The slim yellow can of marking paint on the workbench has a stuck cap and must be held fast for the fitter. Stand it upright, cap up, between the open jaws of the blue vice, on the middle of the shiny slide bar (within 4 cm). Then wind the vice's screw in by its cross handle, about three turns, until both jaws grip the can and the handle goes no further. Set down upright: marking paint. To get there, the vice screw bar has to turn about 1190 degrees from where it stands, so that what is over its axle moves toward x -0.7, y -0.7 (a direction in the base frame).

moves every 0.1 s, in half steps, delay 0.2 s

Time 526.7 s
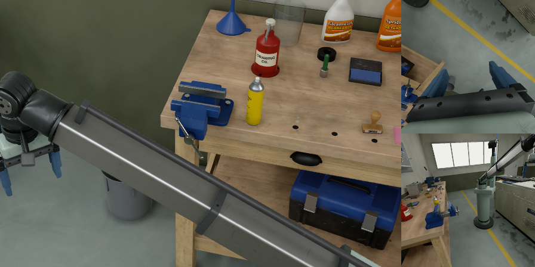C541 R418724463500600499415500448094e441676455

hold
R503500505
R510502510500498500500
R518504522500496500500
R523508532500494500500
R534508543500492500500
R545508552500488500500
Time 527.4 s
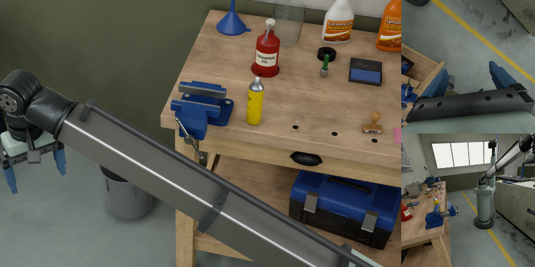C541 R422725467500600499416500446094e444677459

R555508563500486500500
R558512571500486500500
R566512577500486500500
R571514581500484500500
R574514583500484500500
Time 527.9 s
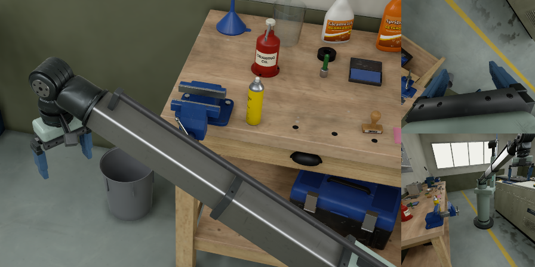C541 R436728483500600499423499436094e457680473

R555510563501488498500
R524504527
R506500505
hold
hold
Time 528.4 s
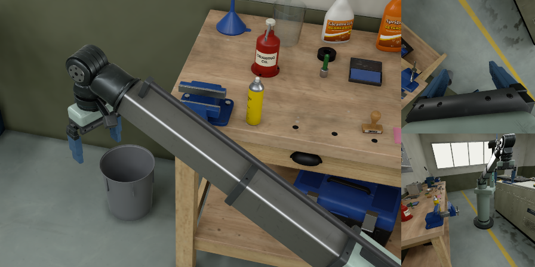C541 R447730495500600499429500430094e467682484

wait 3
R498500499
hold
R498500499
hold
hold
R505502507
R513502516500498503500
R526504531502494504500
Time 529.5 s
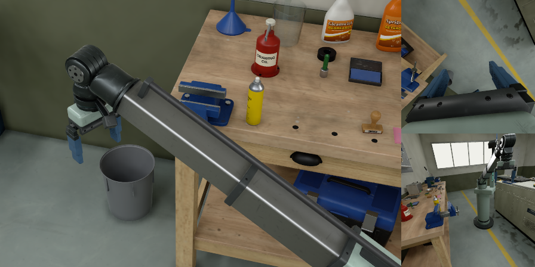C541 R447729495500600500429500430094e467682484

R539506544502490504500
R547510556502488504500
R552508563503488505500
R557508572505488504500
R562508576505486504500
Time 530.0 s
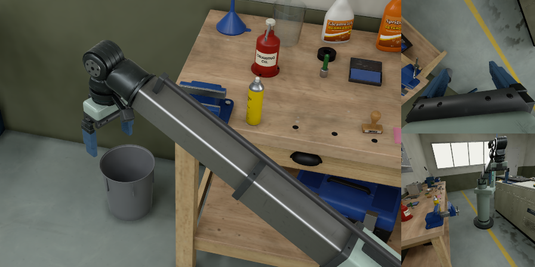C541 R456731505497600501434499425094e479684493

R563512577505486504500
R563512572504486501500
R564514570504486501500
R566512574503484500500
R566514574503486500500
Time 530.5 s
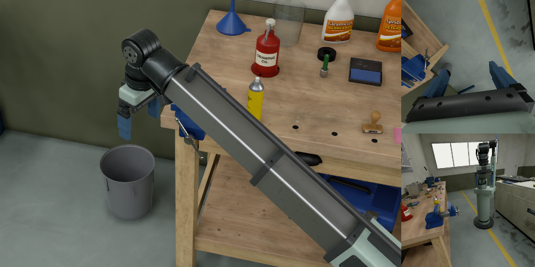C541 R472734524494600504444500417094e496687508

R565516579504486498500
R568514578503486497500
R566512577501486496500
R567510576500486497500
R564508573498486496500
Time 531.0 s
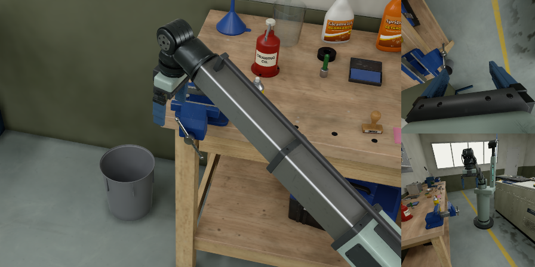C541 R489737543494600505455502411094e511690526

R564510573498486496500
R558512568497486495500
R561512565497486495500
R561508565497486495500
R555506555498490496500
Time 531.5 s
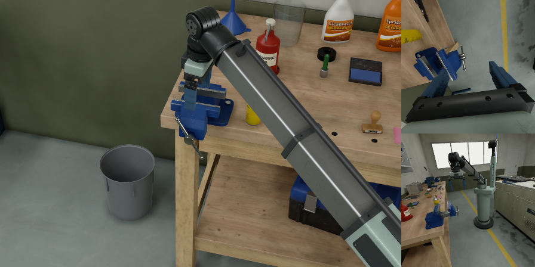C541 R506740562497600502467501406094e524692544

R546506551498492496500
R532504537497494497500
R519504524498494499500
R510502510
hold
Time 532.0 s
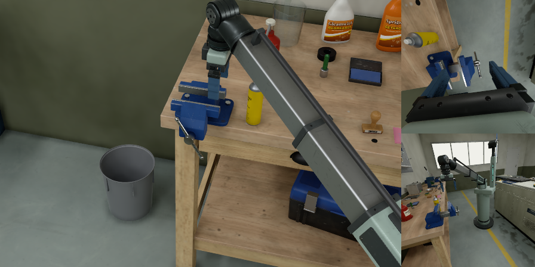C541 R518742574500600499475499403094e532693555

hold
hold
R505500504
R510502510
R518502520
R523504526
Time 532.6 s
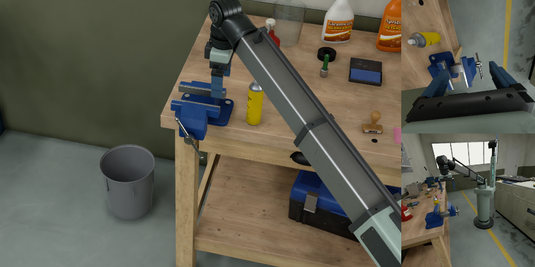C541 R520742575500600499476500403094e533693556

R532502537
R537500543
R543500548
R545502549
R548504552
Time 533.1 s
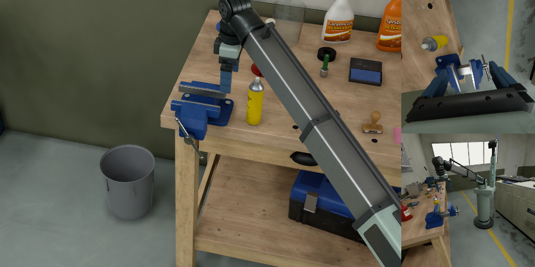C541 R528742585500600499476499403094e541693565

R545506549
R545508549
R546512548
R544522544
R538536539
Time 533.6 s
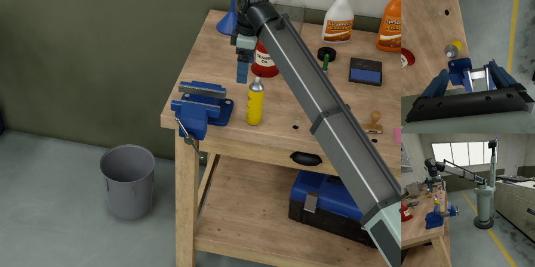C541 R539744597500600499476499403094e551695577

R526552529
R516562518
R506568508
R500566503
R499566502
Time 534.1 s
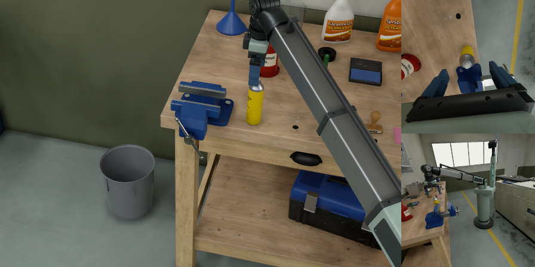C541 R547756604500600499476499403094e557707582

R502560501
R500552500
R500542500
R498530499
R501520498
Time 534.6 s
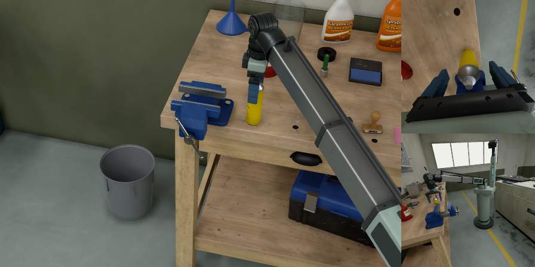C541 R547771604500600499476499403094e557720582

R501510498
hold
hold
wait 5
R502498501498500499460
R502498501498500499460
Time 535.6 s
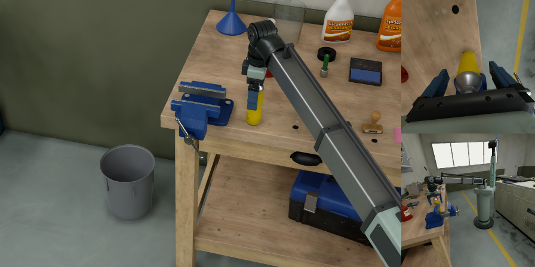C541 R547775604500600500476500403094e557723582

R499500502500500500460
hold
hold
R500500500500500500460
R500500500500500500460
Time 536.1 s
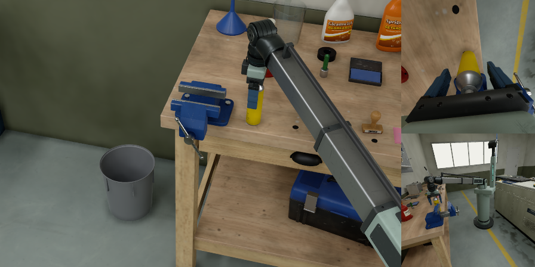C541 R547775604500600499476499403076e557723582

R501500498500500500460
R500500500500500500460
R500500500500500500460
R500500500500500500490
R500500500500500500490
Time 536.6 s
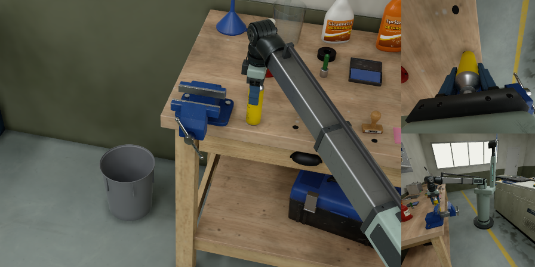C541 R547775604500600499476499403045e557723582

R500500500500500500490
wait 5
R502496501
R502492501
R502486501
R500480500
R500474500
R500468500
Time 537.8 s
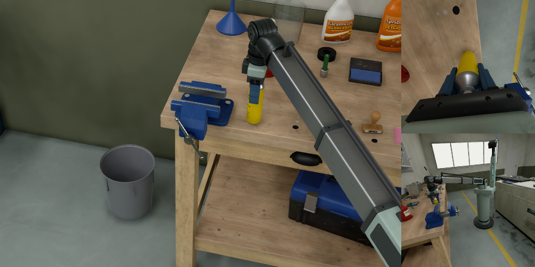C541 R547773605500600499476499403045e557720583

R500462500
R500458500
R498454499
R497452497
R497452497
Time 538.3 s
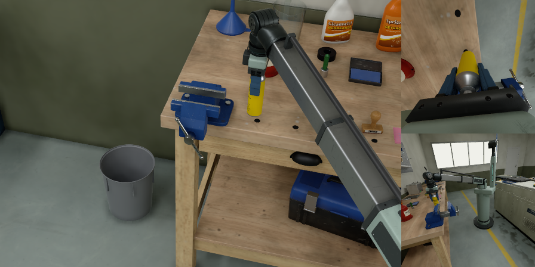C541 R547764605500600499476499403045e557712583

R498450499
R499450502
R497452500
R493452499
R488454498
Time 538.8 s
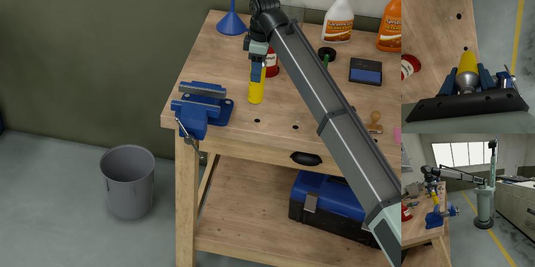C541 R546752604500600499476499403045e556701583

R481458498
R474462494
R467468493
R459476493
R456486490
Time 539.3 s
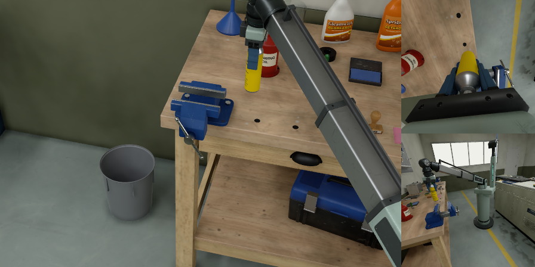C541 R542741603500600499476499403045e551691582

R453490488
R456496487
R453498488
R449500487
R449498490
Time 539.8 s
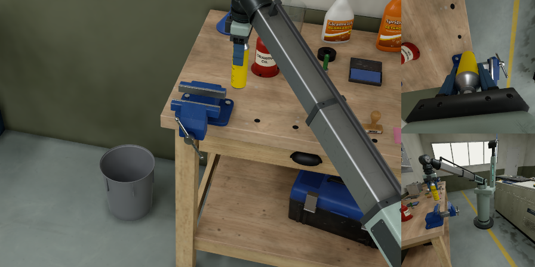C541 R530738601500600499476499403045e540689580

R451496491
R452496489
R452496489
R452500489
R454502491
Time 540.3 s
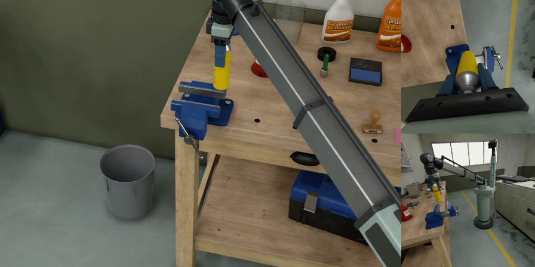C541 R518738598500600499476499403045e529689578

R456508490
R462518492
R468530492
R480538496
R492540501
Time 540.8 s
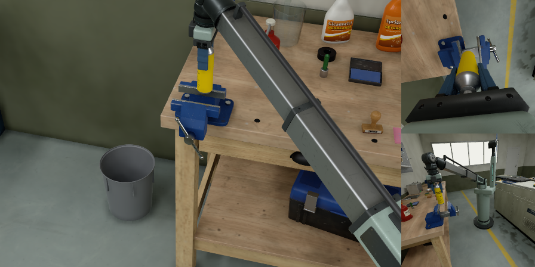C541 R506741596500600499476499403045e519692577

R499542504
R500540503
R502536504
R502532504
R502528501
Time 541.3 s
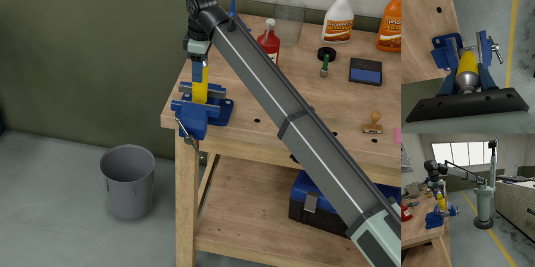C541 R504751596500600499476499403045e518702577

R501520498
R500512500
R499506502
R499502502
hold
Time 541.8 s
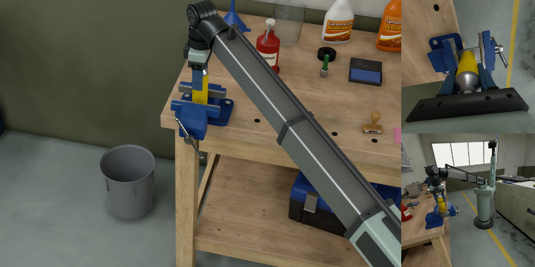C541 R505757597500600499476499403045e518706577

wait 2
R500500500
R500502500
R500506500
R502506501
R500506503
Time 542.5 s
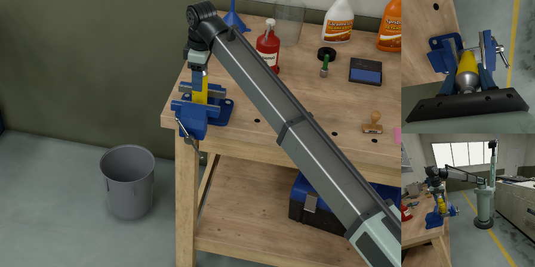C541 R505758597500600499476499403045e518707577

hold
R500504500
R500504500
hold
R500500500
hold
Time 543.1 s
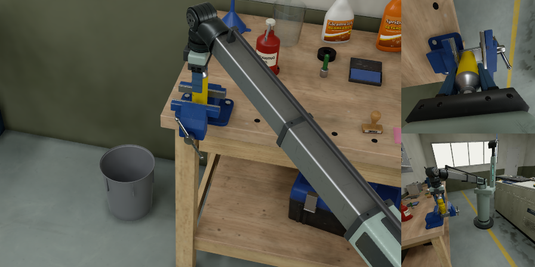C541 R505759597500600499476499403045e518708577

hold
hold
hold
hold
R500500500500500500529
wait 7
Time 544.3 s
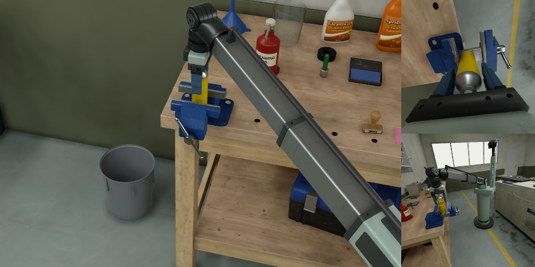C541 R505759597500600499476499403070e518708577

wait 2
R498496499
R498492499
R498486499
R501480498
R498472499
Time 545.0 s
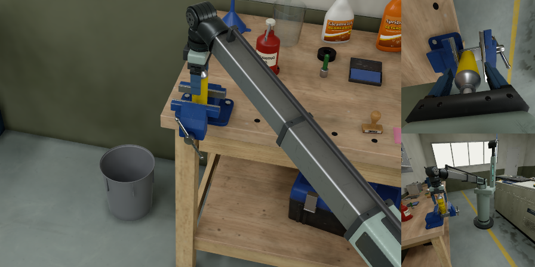C541 R504758597500600499476499403074e518707577

R497466500
R497458500
R498452499
R498450499
R498448499
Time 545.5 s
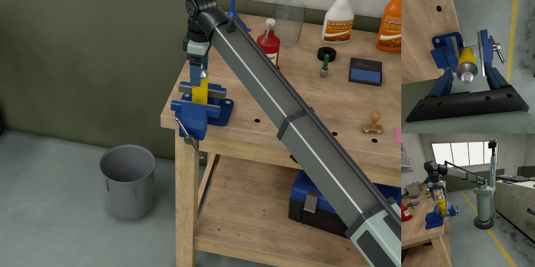C541 R504748597500600499476499403074e518698577

R497446497
R494450492
R490458481503500500500
R487470469507500498500
R486488460511500496500
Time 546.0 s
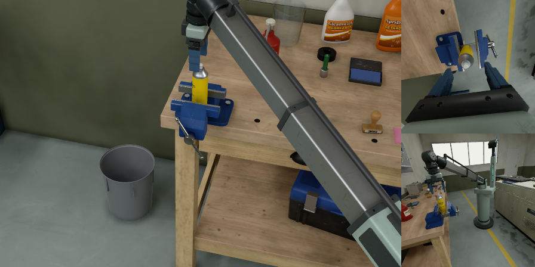C541 R503735595500600500476500403074e516686575

R484502459517500495460
R483510458521500496460
R481512456525500495460
R480512458529500493500
R481512464532500492500
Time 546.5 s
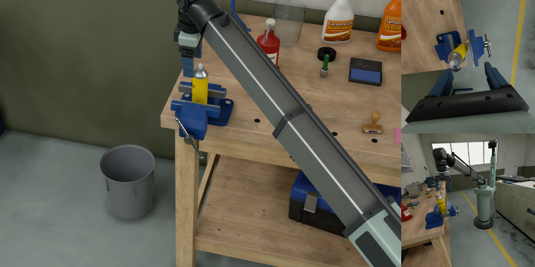C541 R498735585504599515476516404074e511687557

R481514464532498492500
R481514464532498492500
R481516464532500492500
R479520465532500492460
R481526466532500492460
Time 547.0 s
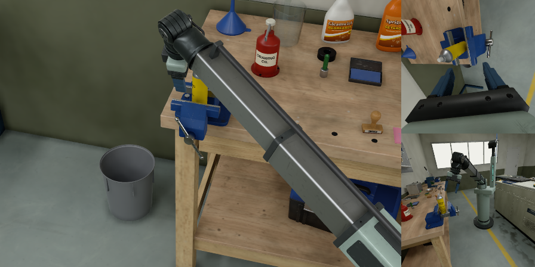C541 R493739575511590542479544413058e504696534

R482528468533500494460
R486532470533500494461
R487538474533500491500
R489540478533500491500
R492542481532500492500
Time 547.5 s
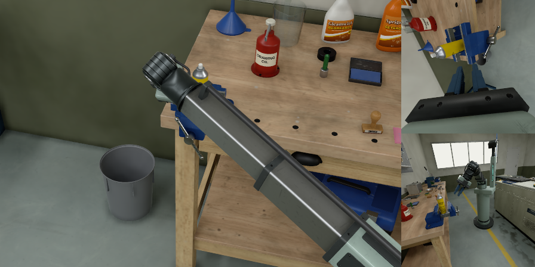C541 R489747567517573566483568429013e498712514

R494542485533500494500
R492542491533500494500
R492544494533500494500
R495548496532500492500
R497548497532500492500
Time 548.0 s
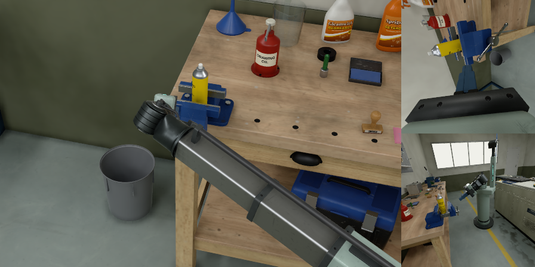C541 R487758564521549584488587452000e495734501

R497546497532500492500
R497544495532500492500
R495544493532498492500
R495544493529498493500
R497544495526500493500
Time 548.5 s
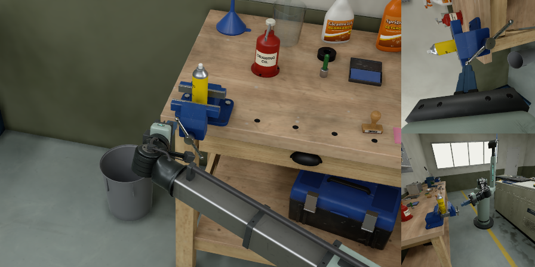C541 R486770563524521595495598479000e493759494

R497546500522500495500
R500544510519500495500
R503532525514500499500
R505520535508500499500
R507510539
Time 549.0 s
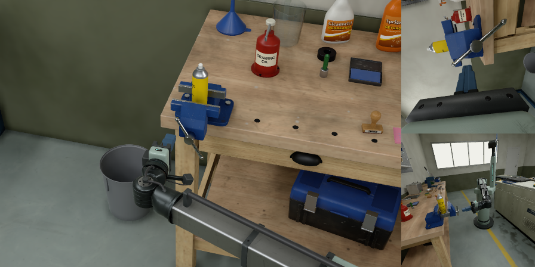C541 R486780565524502597500600498000e493778494

R507506536
R508504535
R507502526
R503500518
R502500510
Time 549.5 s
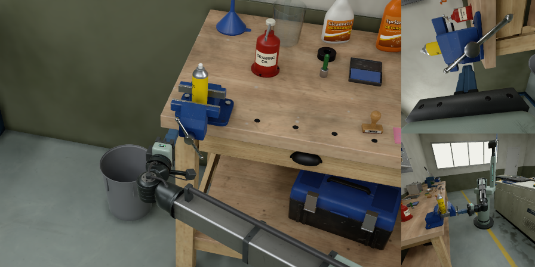C541 R487782574524500597500600500000e494780503

hold
hold
R500500500
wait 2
R502496501
R502492501
R503490500
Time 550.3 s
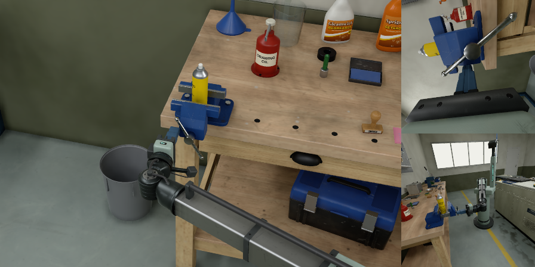C541 R488782575524500597500600500000e494780504

R504490498
R506490499
R506492499
R507492498
R507490498
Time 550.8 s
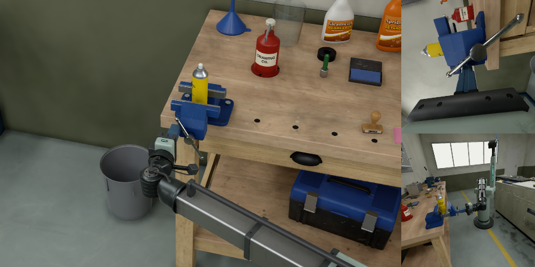C541 R489779575524500597500600500000e495778504

R507490498
R508488499
R510490498
R510490498
R508490496
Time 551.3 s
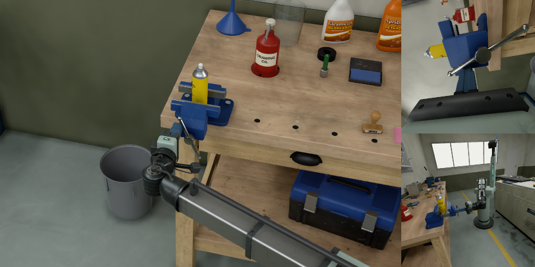C541 R491777574524501597500600499000e497776503

R510490498
R510492498
R510494498
R507496498
hold
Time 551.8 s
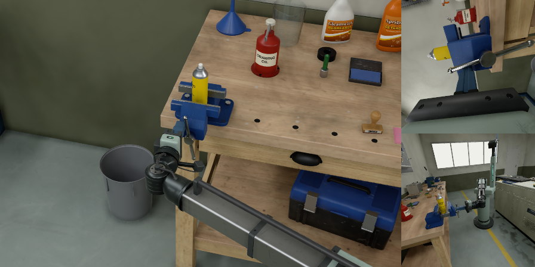C541 R493775574524500597500600500000e499774502

hold
hold
R504498498
R510496498
R519492495
R529490493
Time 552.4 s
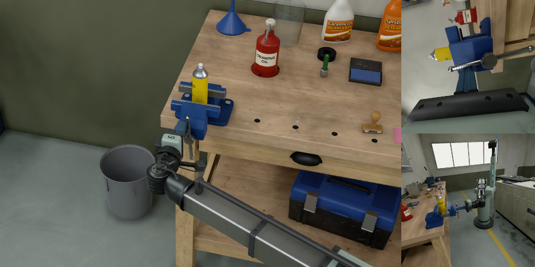C541 R494775573524500597500600500000e500774502

R538492492
R543498491
R546506491
R548512492
R543520494
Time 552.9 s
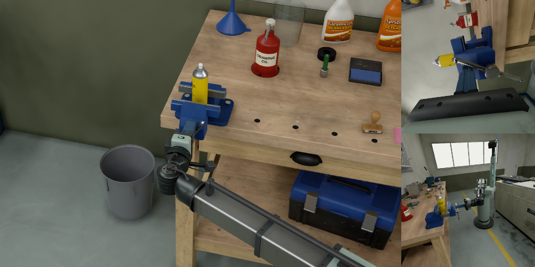C541 R503775571523500597500600500000e508773500

R538528495
R531534497
R525538497
R514544499
R507546498
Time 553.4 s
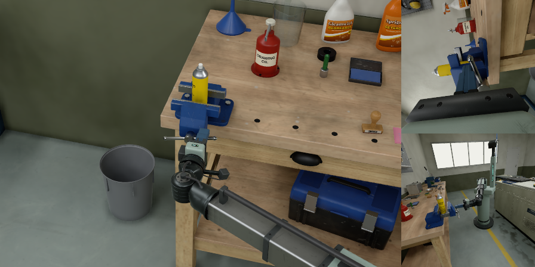C541 R510781570523500597500600500000e516779498

R500548497
R494550498
R484548500
R476542504
R469536506
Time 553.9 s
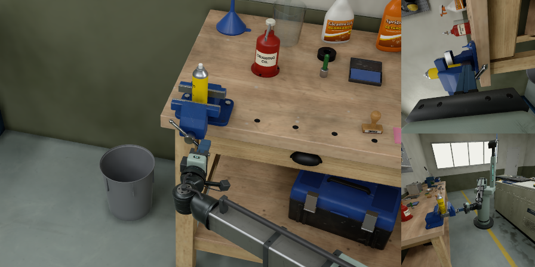C541 R510791570524500597500600500000e515789498

R464532509
R460522511
R456516513
R452510515
R449502515
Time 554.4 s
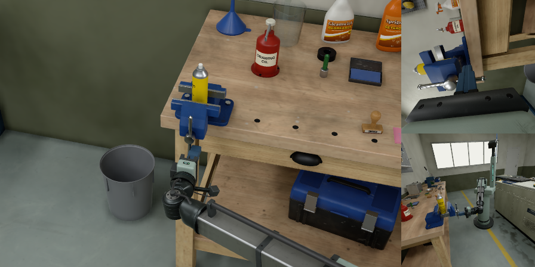C541 R502797572524500597500600500000e507794501

R450494514
R456484510
R460474511
R464468509
R471462507
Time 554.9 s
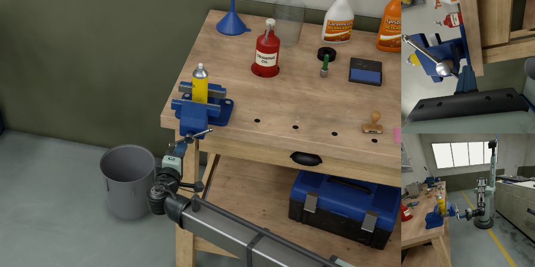C541 R492795575524500597500600500000e498792504

R479460504
R490456502
R497456500
R501456498
R503458500
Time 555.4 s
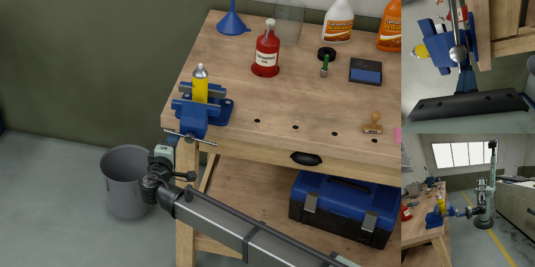C541 R488786576524501597500600499000e494783505

R504468498
R506480499
hold
hold
hold
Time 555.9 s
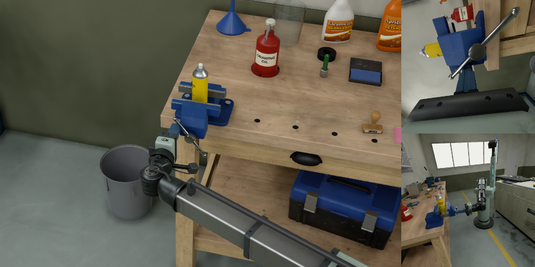C541 R489780576524501597500600499000e495778505

R502496501
R504492501
R511486499
R518480497
R525474495
R533472494
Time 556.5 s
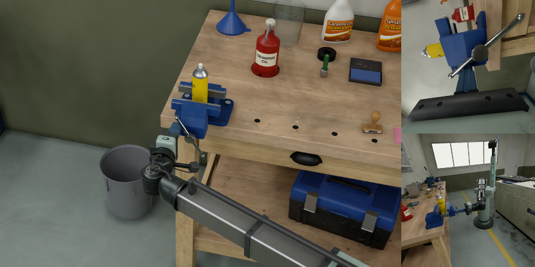C541 R490778576524501597500600499000e497776505

R542480490
R547488489
R550498489
R550504489
R547516489
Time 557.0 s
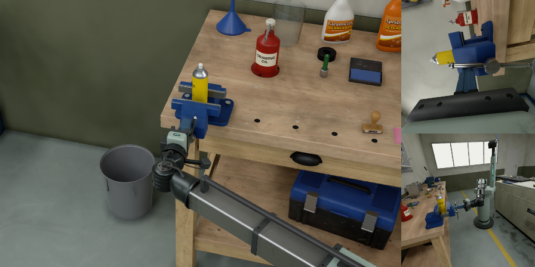C541 R499774574523501597500600499000e507773502

R543526488
R538534492
R532538492
R523544498
R514550499
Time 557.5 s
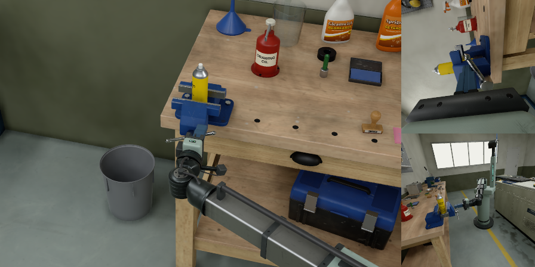C541 R509779572523500597500600500000e516778500

R504552501
R499556502
R490556502
R482554503
R471544507
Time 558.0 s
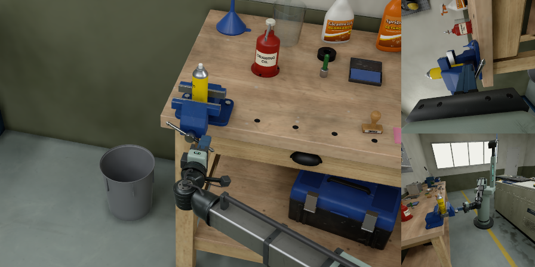C541 R511790572524499597500600501000e516788500

R463538511
R454526512
R451518512
R449508512
R449502512
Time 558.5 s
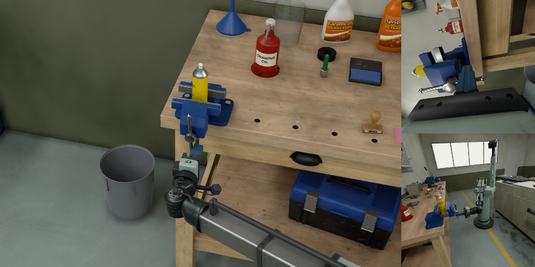C541 R503798574524500597500600500000e507794503

R451490512
R456478510
R460470508
R464464507
R472460503
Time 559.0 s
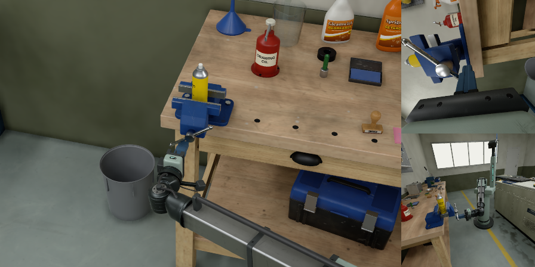C541 R492794577524500597500600500000e498791506

R482454500
R492450501
R500448500
R507448498
R518450494
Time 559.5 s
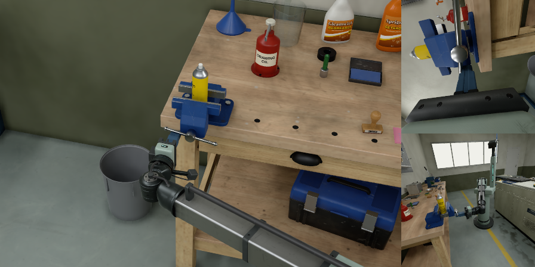C541 R489785578524501597499600499000e495782506

R529458493
R536462491
R540472492
R545482493
R549494491
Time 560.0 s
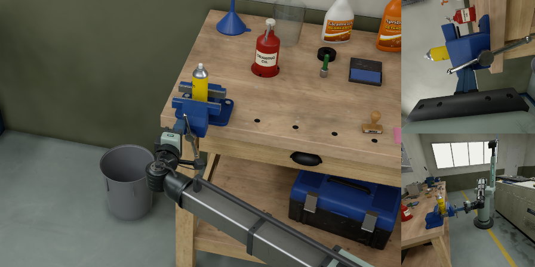C541 R494775576523501597500600499000e502773504

R550504489
R551514488
R549524488
R542534490
R533540494
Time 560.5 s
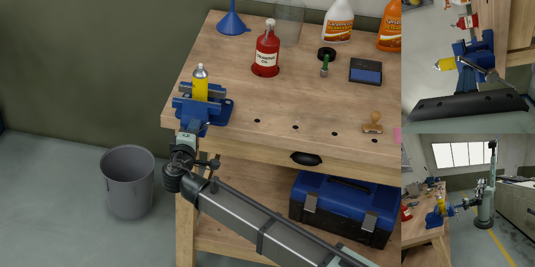C541 R505775574523500597500600500000e512775501

R525544497
R517548498
R508552499
R500552500
R492554504
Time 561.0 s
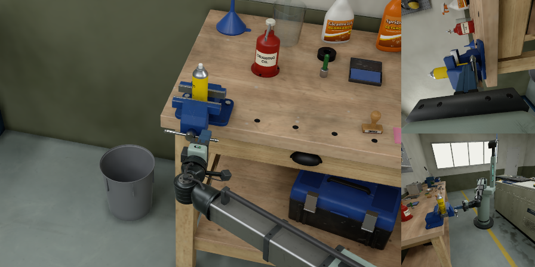C541 R511784573523499597500600501000e517783500

R483552505
R475544508
R467538509
R458530510
R453520511
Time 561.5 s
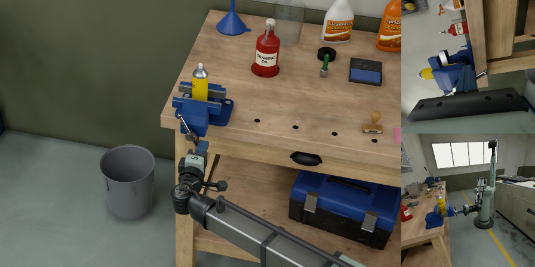C541 R508795574524500597500600500000e512792502

R449510512
R449504512
R450496514
R451486512
R456476513
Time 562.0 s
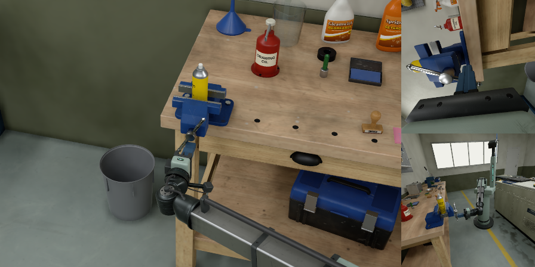C541 R497797577525500597500600500000e502794505

R460468511
R468460508
R478456505
R489452501
R496448499
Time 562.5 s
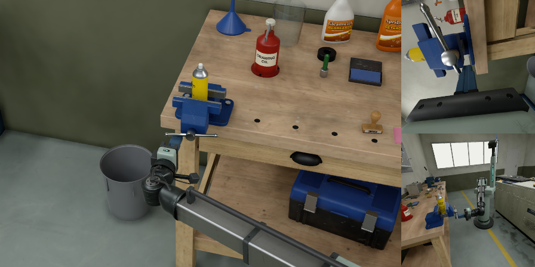C541 R489790579524501597500600499000e494786508

R507446498
R517448495
R528458494
R533466491
R538472492
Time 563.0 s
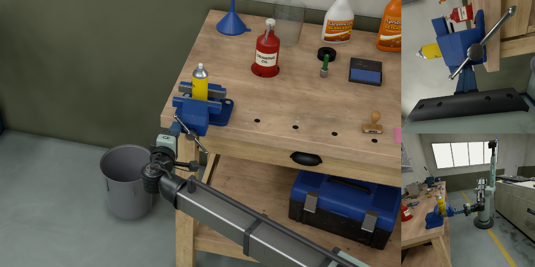C541 R491779579524501597500600499000e498776507

R540480492
R538490495
R534496497
R525498497
R517500498
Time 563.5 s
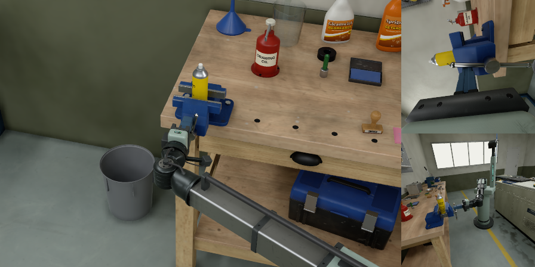C541 R500773577523500597500600500000e506773505

hold
hold
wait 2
R504502498
R508504499
R511504499
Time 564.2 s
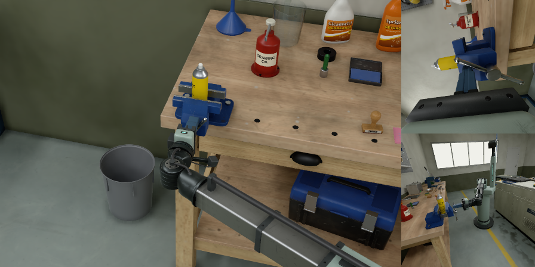C541 R502773576524500597500600500000e508773504

R511502499
R511502499
R511504499
R510504498
R510504498
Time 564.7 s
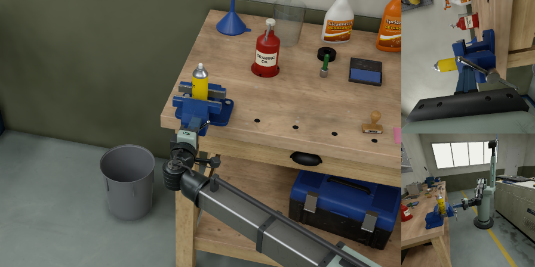C541 R504774576523500597500600500000e510773504

R508504499
R508504499
R510504498
R510504498
R510504498
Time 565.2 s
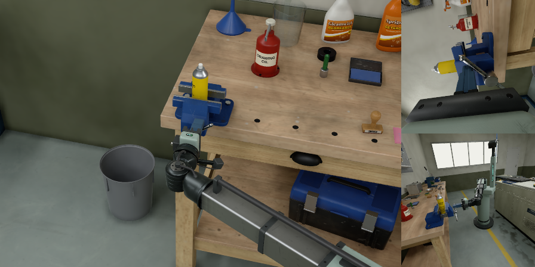C541 R506775576523500597500600500000e512774503

R508506499
R508504499
R508504499
R508504499
R508508499
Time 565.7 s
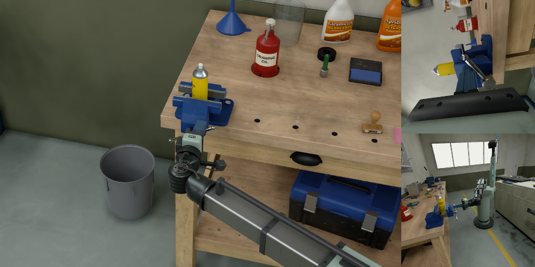C541 R507776575524500597500600500000e513775503

R508508499
R507508501
R506508499
R506508499
R507508498
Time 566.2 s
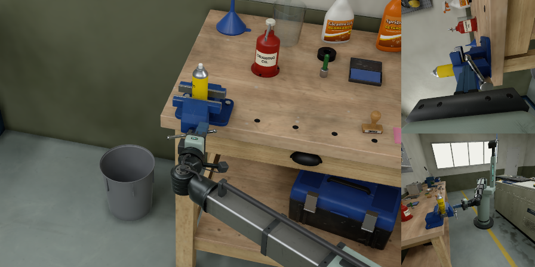C541 R509778575524500597500600500000e515776503

R508508499
R508508499
R507508498
R506508499
R506510499
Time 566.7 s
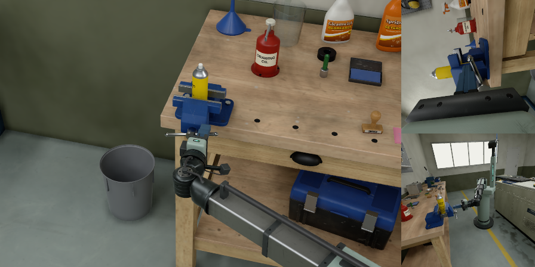C541 R510779575524500597500600500000e516778502

R506510499
R506510499
R506510499
R506510499
R504510498
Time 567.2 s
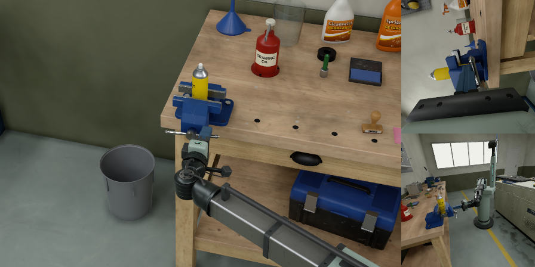C541 R511781575524500597500600500000e517780502

R504510498
R504510498
R504510498
R505512497
R507514498
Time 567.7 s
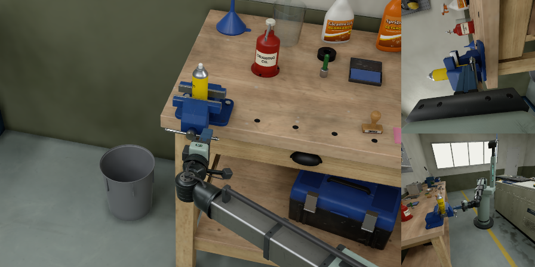C541 R512783575523500597500600500000e517781502

R507516498
R507518498
R505520497
R500500500500500500500
hold
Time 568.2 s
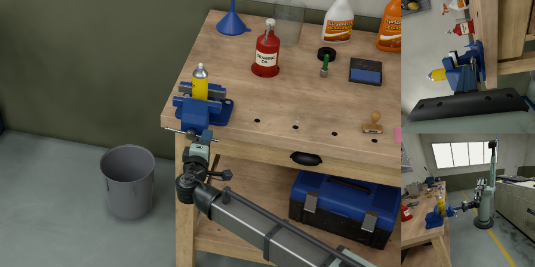C541 R512784575523499597500600501000e518783502

hold
hold
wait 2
R498500499
R498496493
R494490485
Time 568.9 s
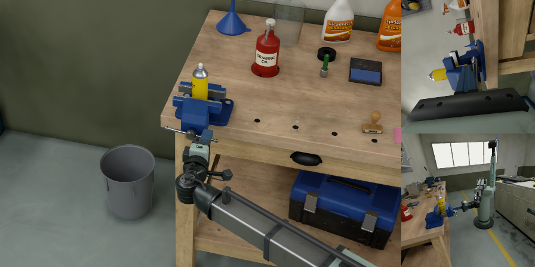C541 R512783575523498597500600502000e518782502

R493484477
R492482468
R492484462498500499540
R491484457498500499540
R493484458497502500540
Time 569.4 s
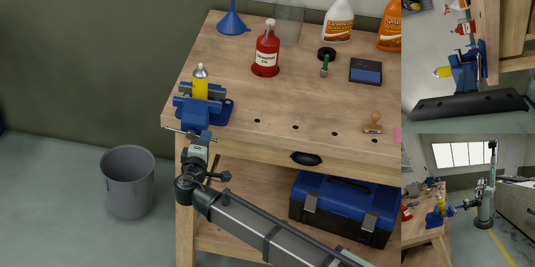C541 R510780568523499597500600501000e516779496

R493486458499502502540
R493486458500500500540
R492486460500500500540
R490484458500500500540
R488484457500500500540
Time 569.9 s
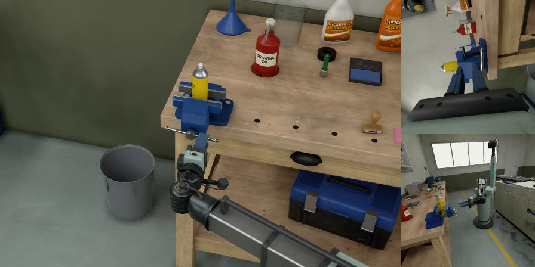C541 R508776557524500597500600500031e515775486

R491486457498500499540
R492488462498502499540
R491488470500500500536
R494490479500500500500
R496494486
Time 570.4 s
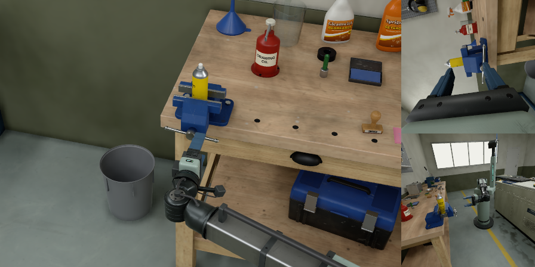C541 R505772547524501597500600499076e513771477

R497498495
hold
R500498500
hold
hold
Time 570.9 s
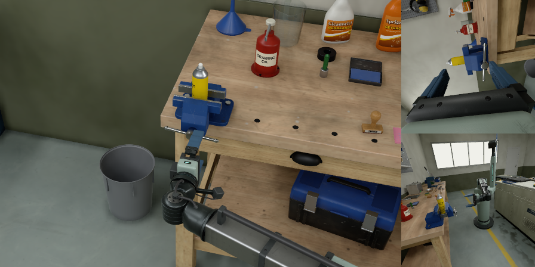C541 R505772545524501597500600499094e512771476

hold
hold
hold
hold
hold
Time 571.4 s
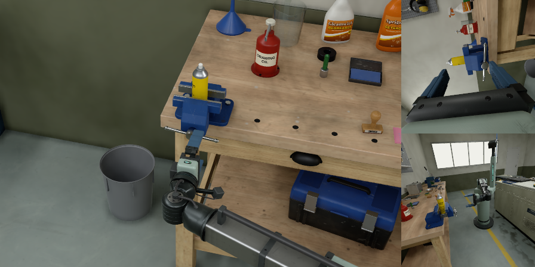C541 R505771545524501597500600499094e512770476

hold
hold
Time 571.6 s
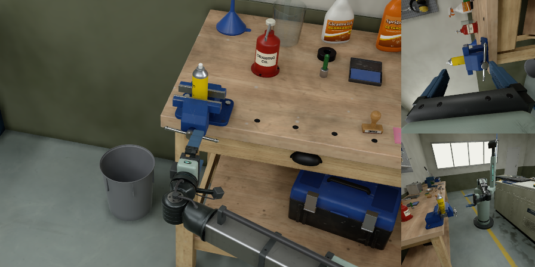C541 R505771545524501597500600499094e512770476

hold
hold
hold
hold
hold
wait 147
done
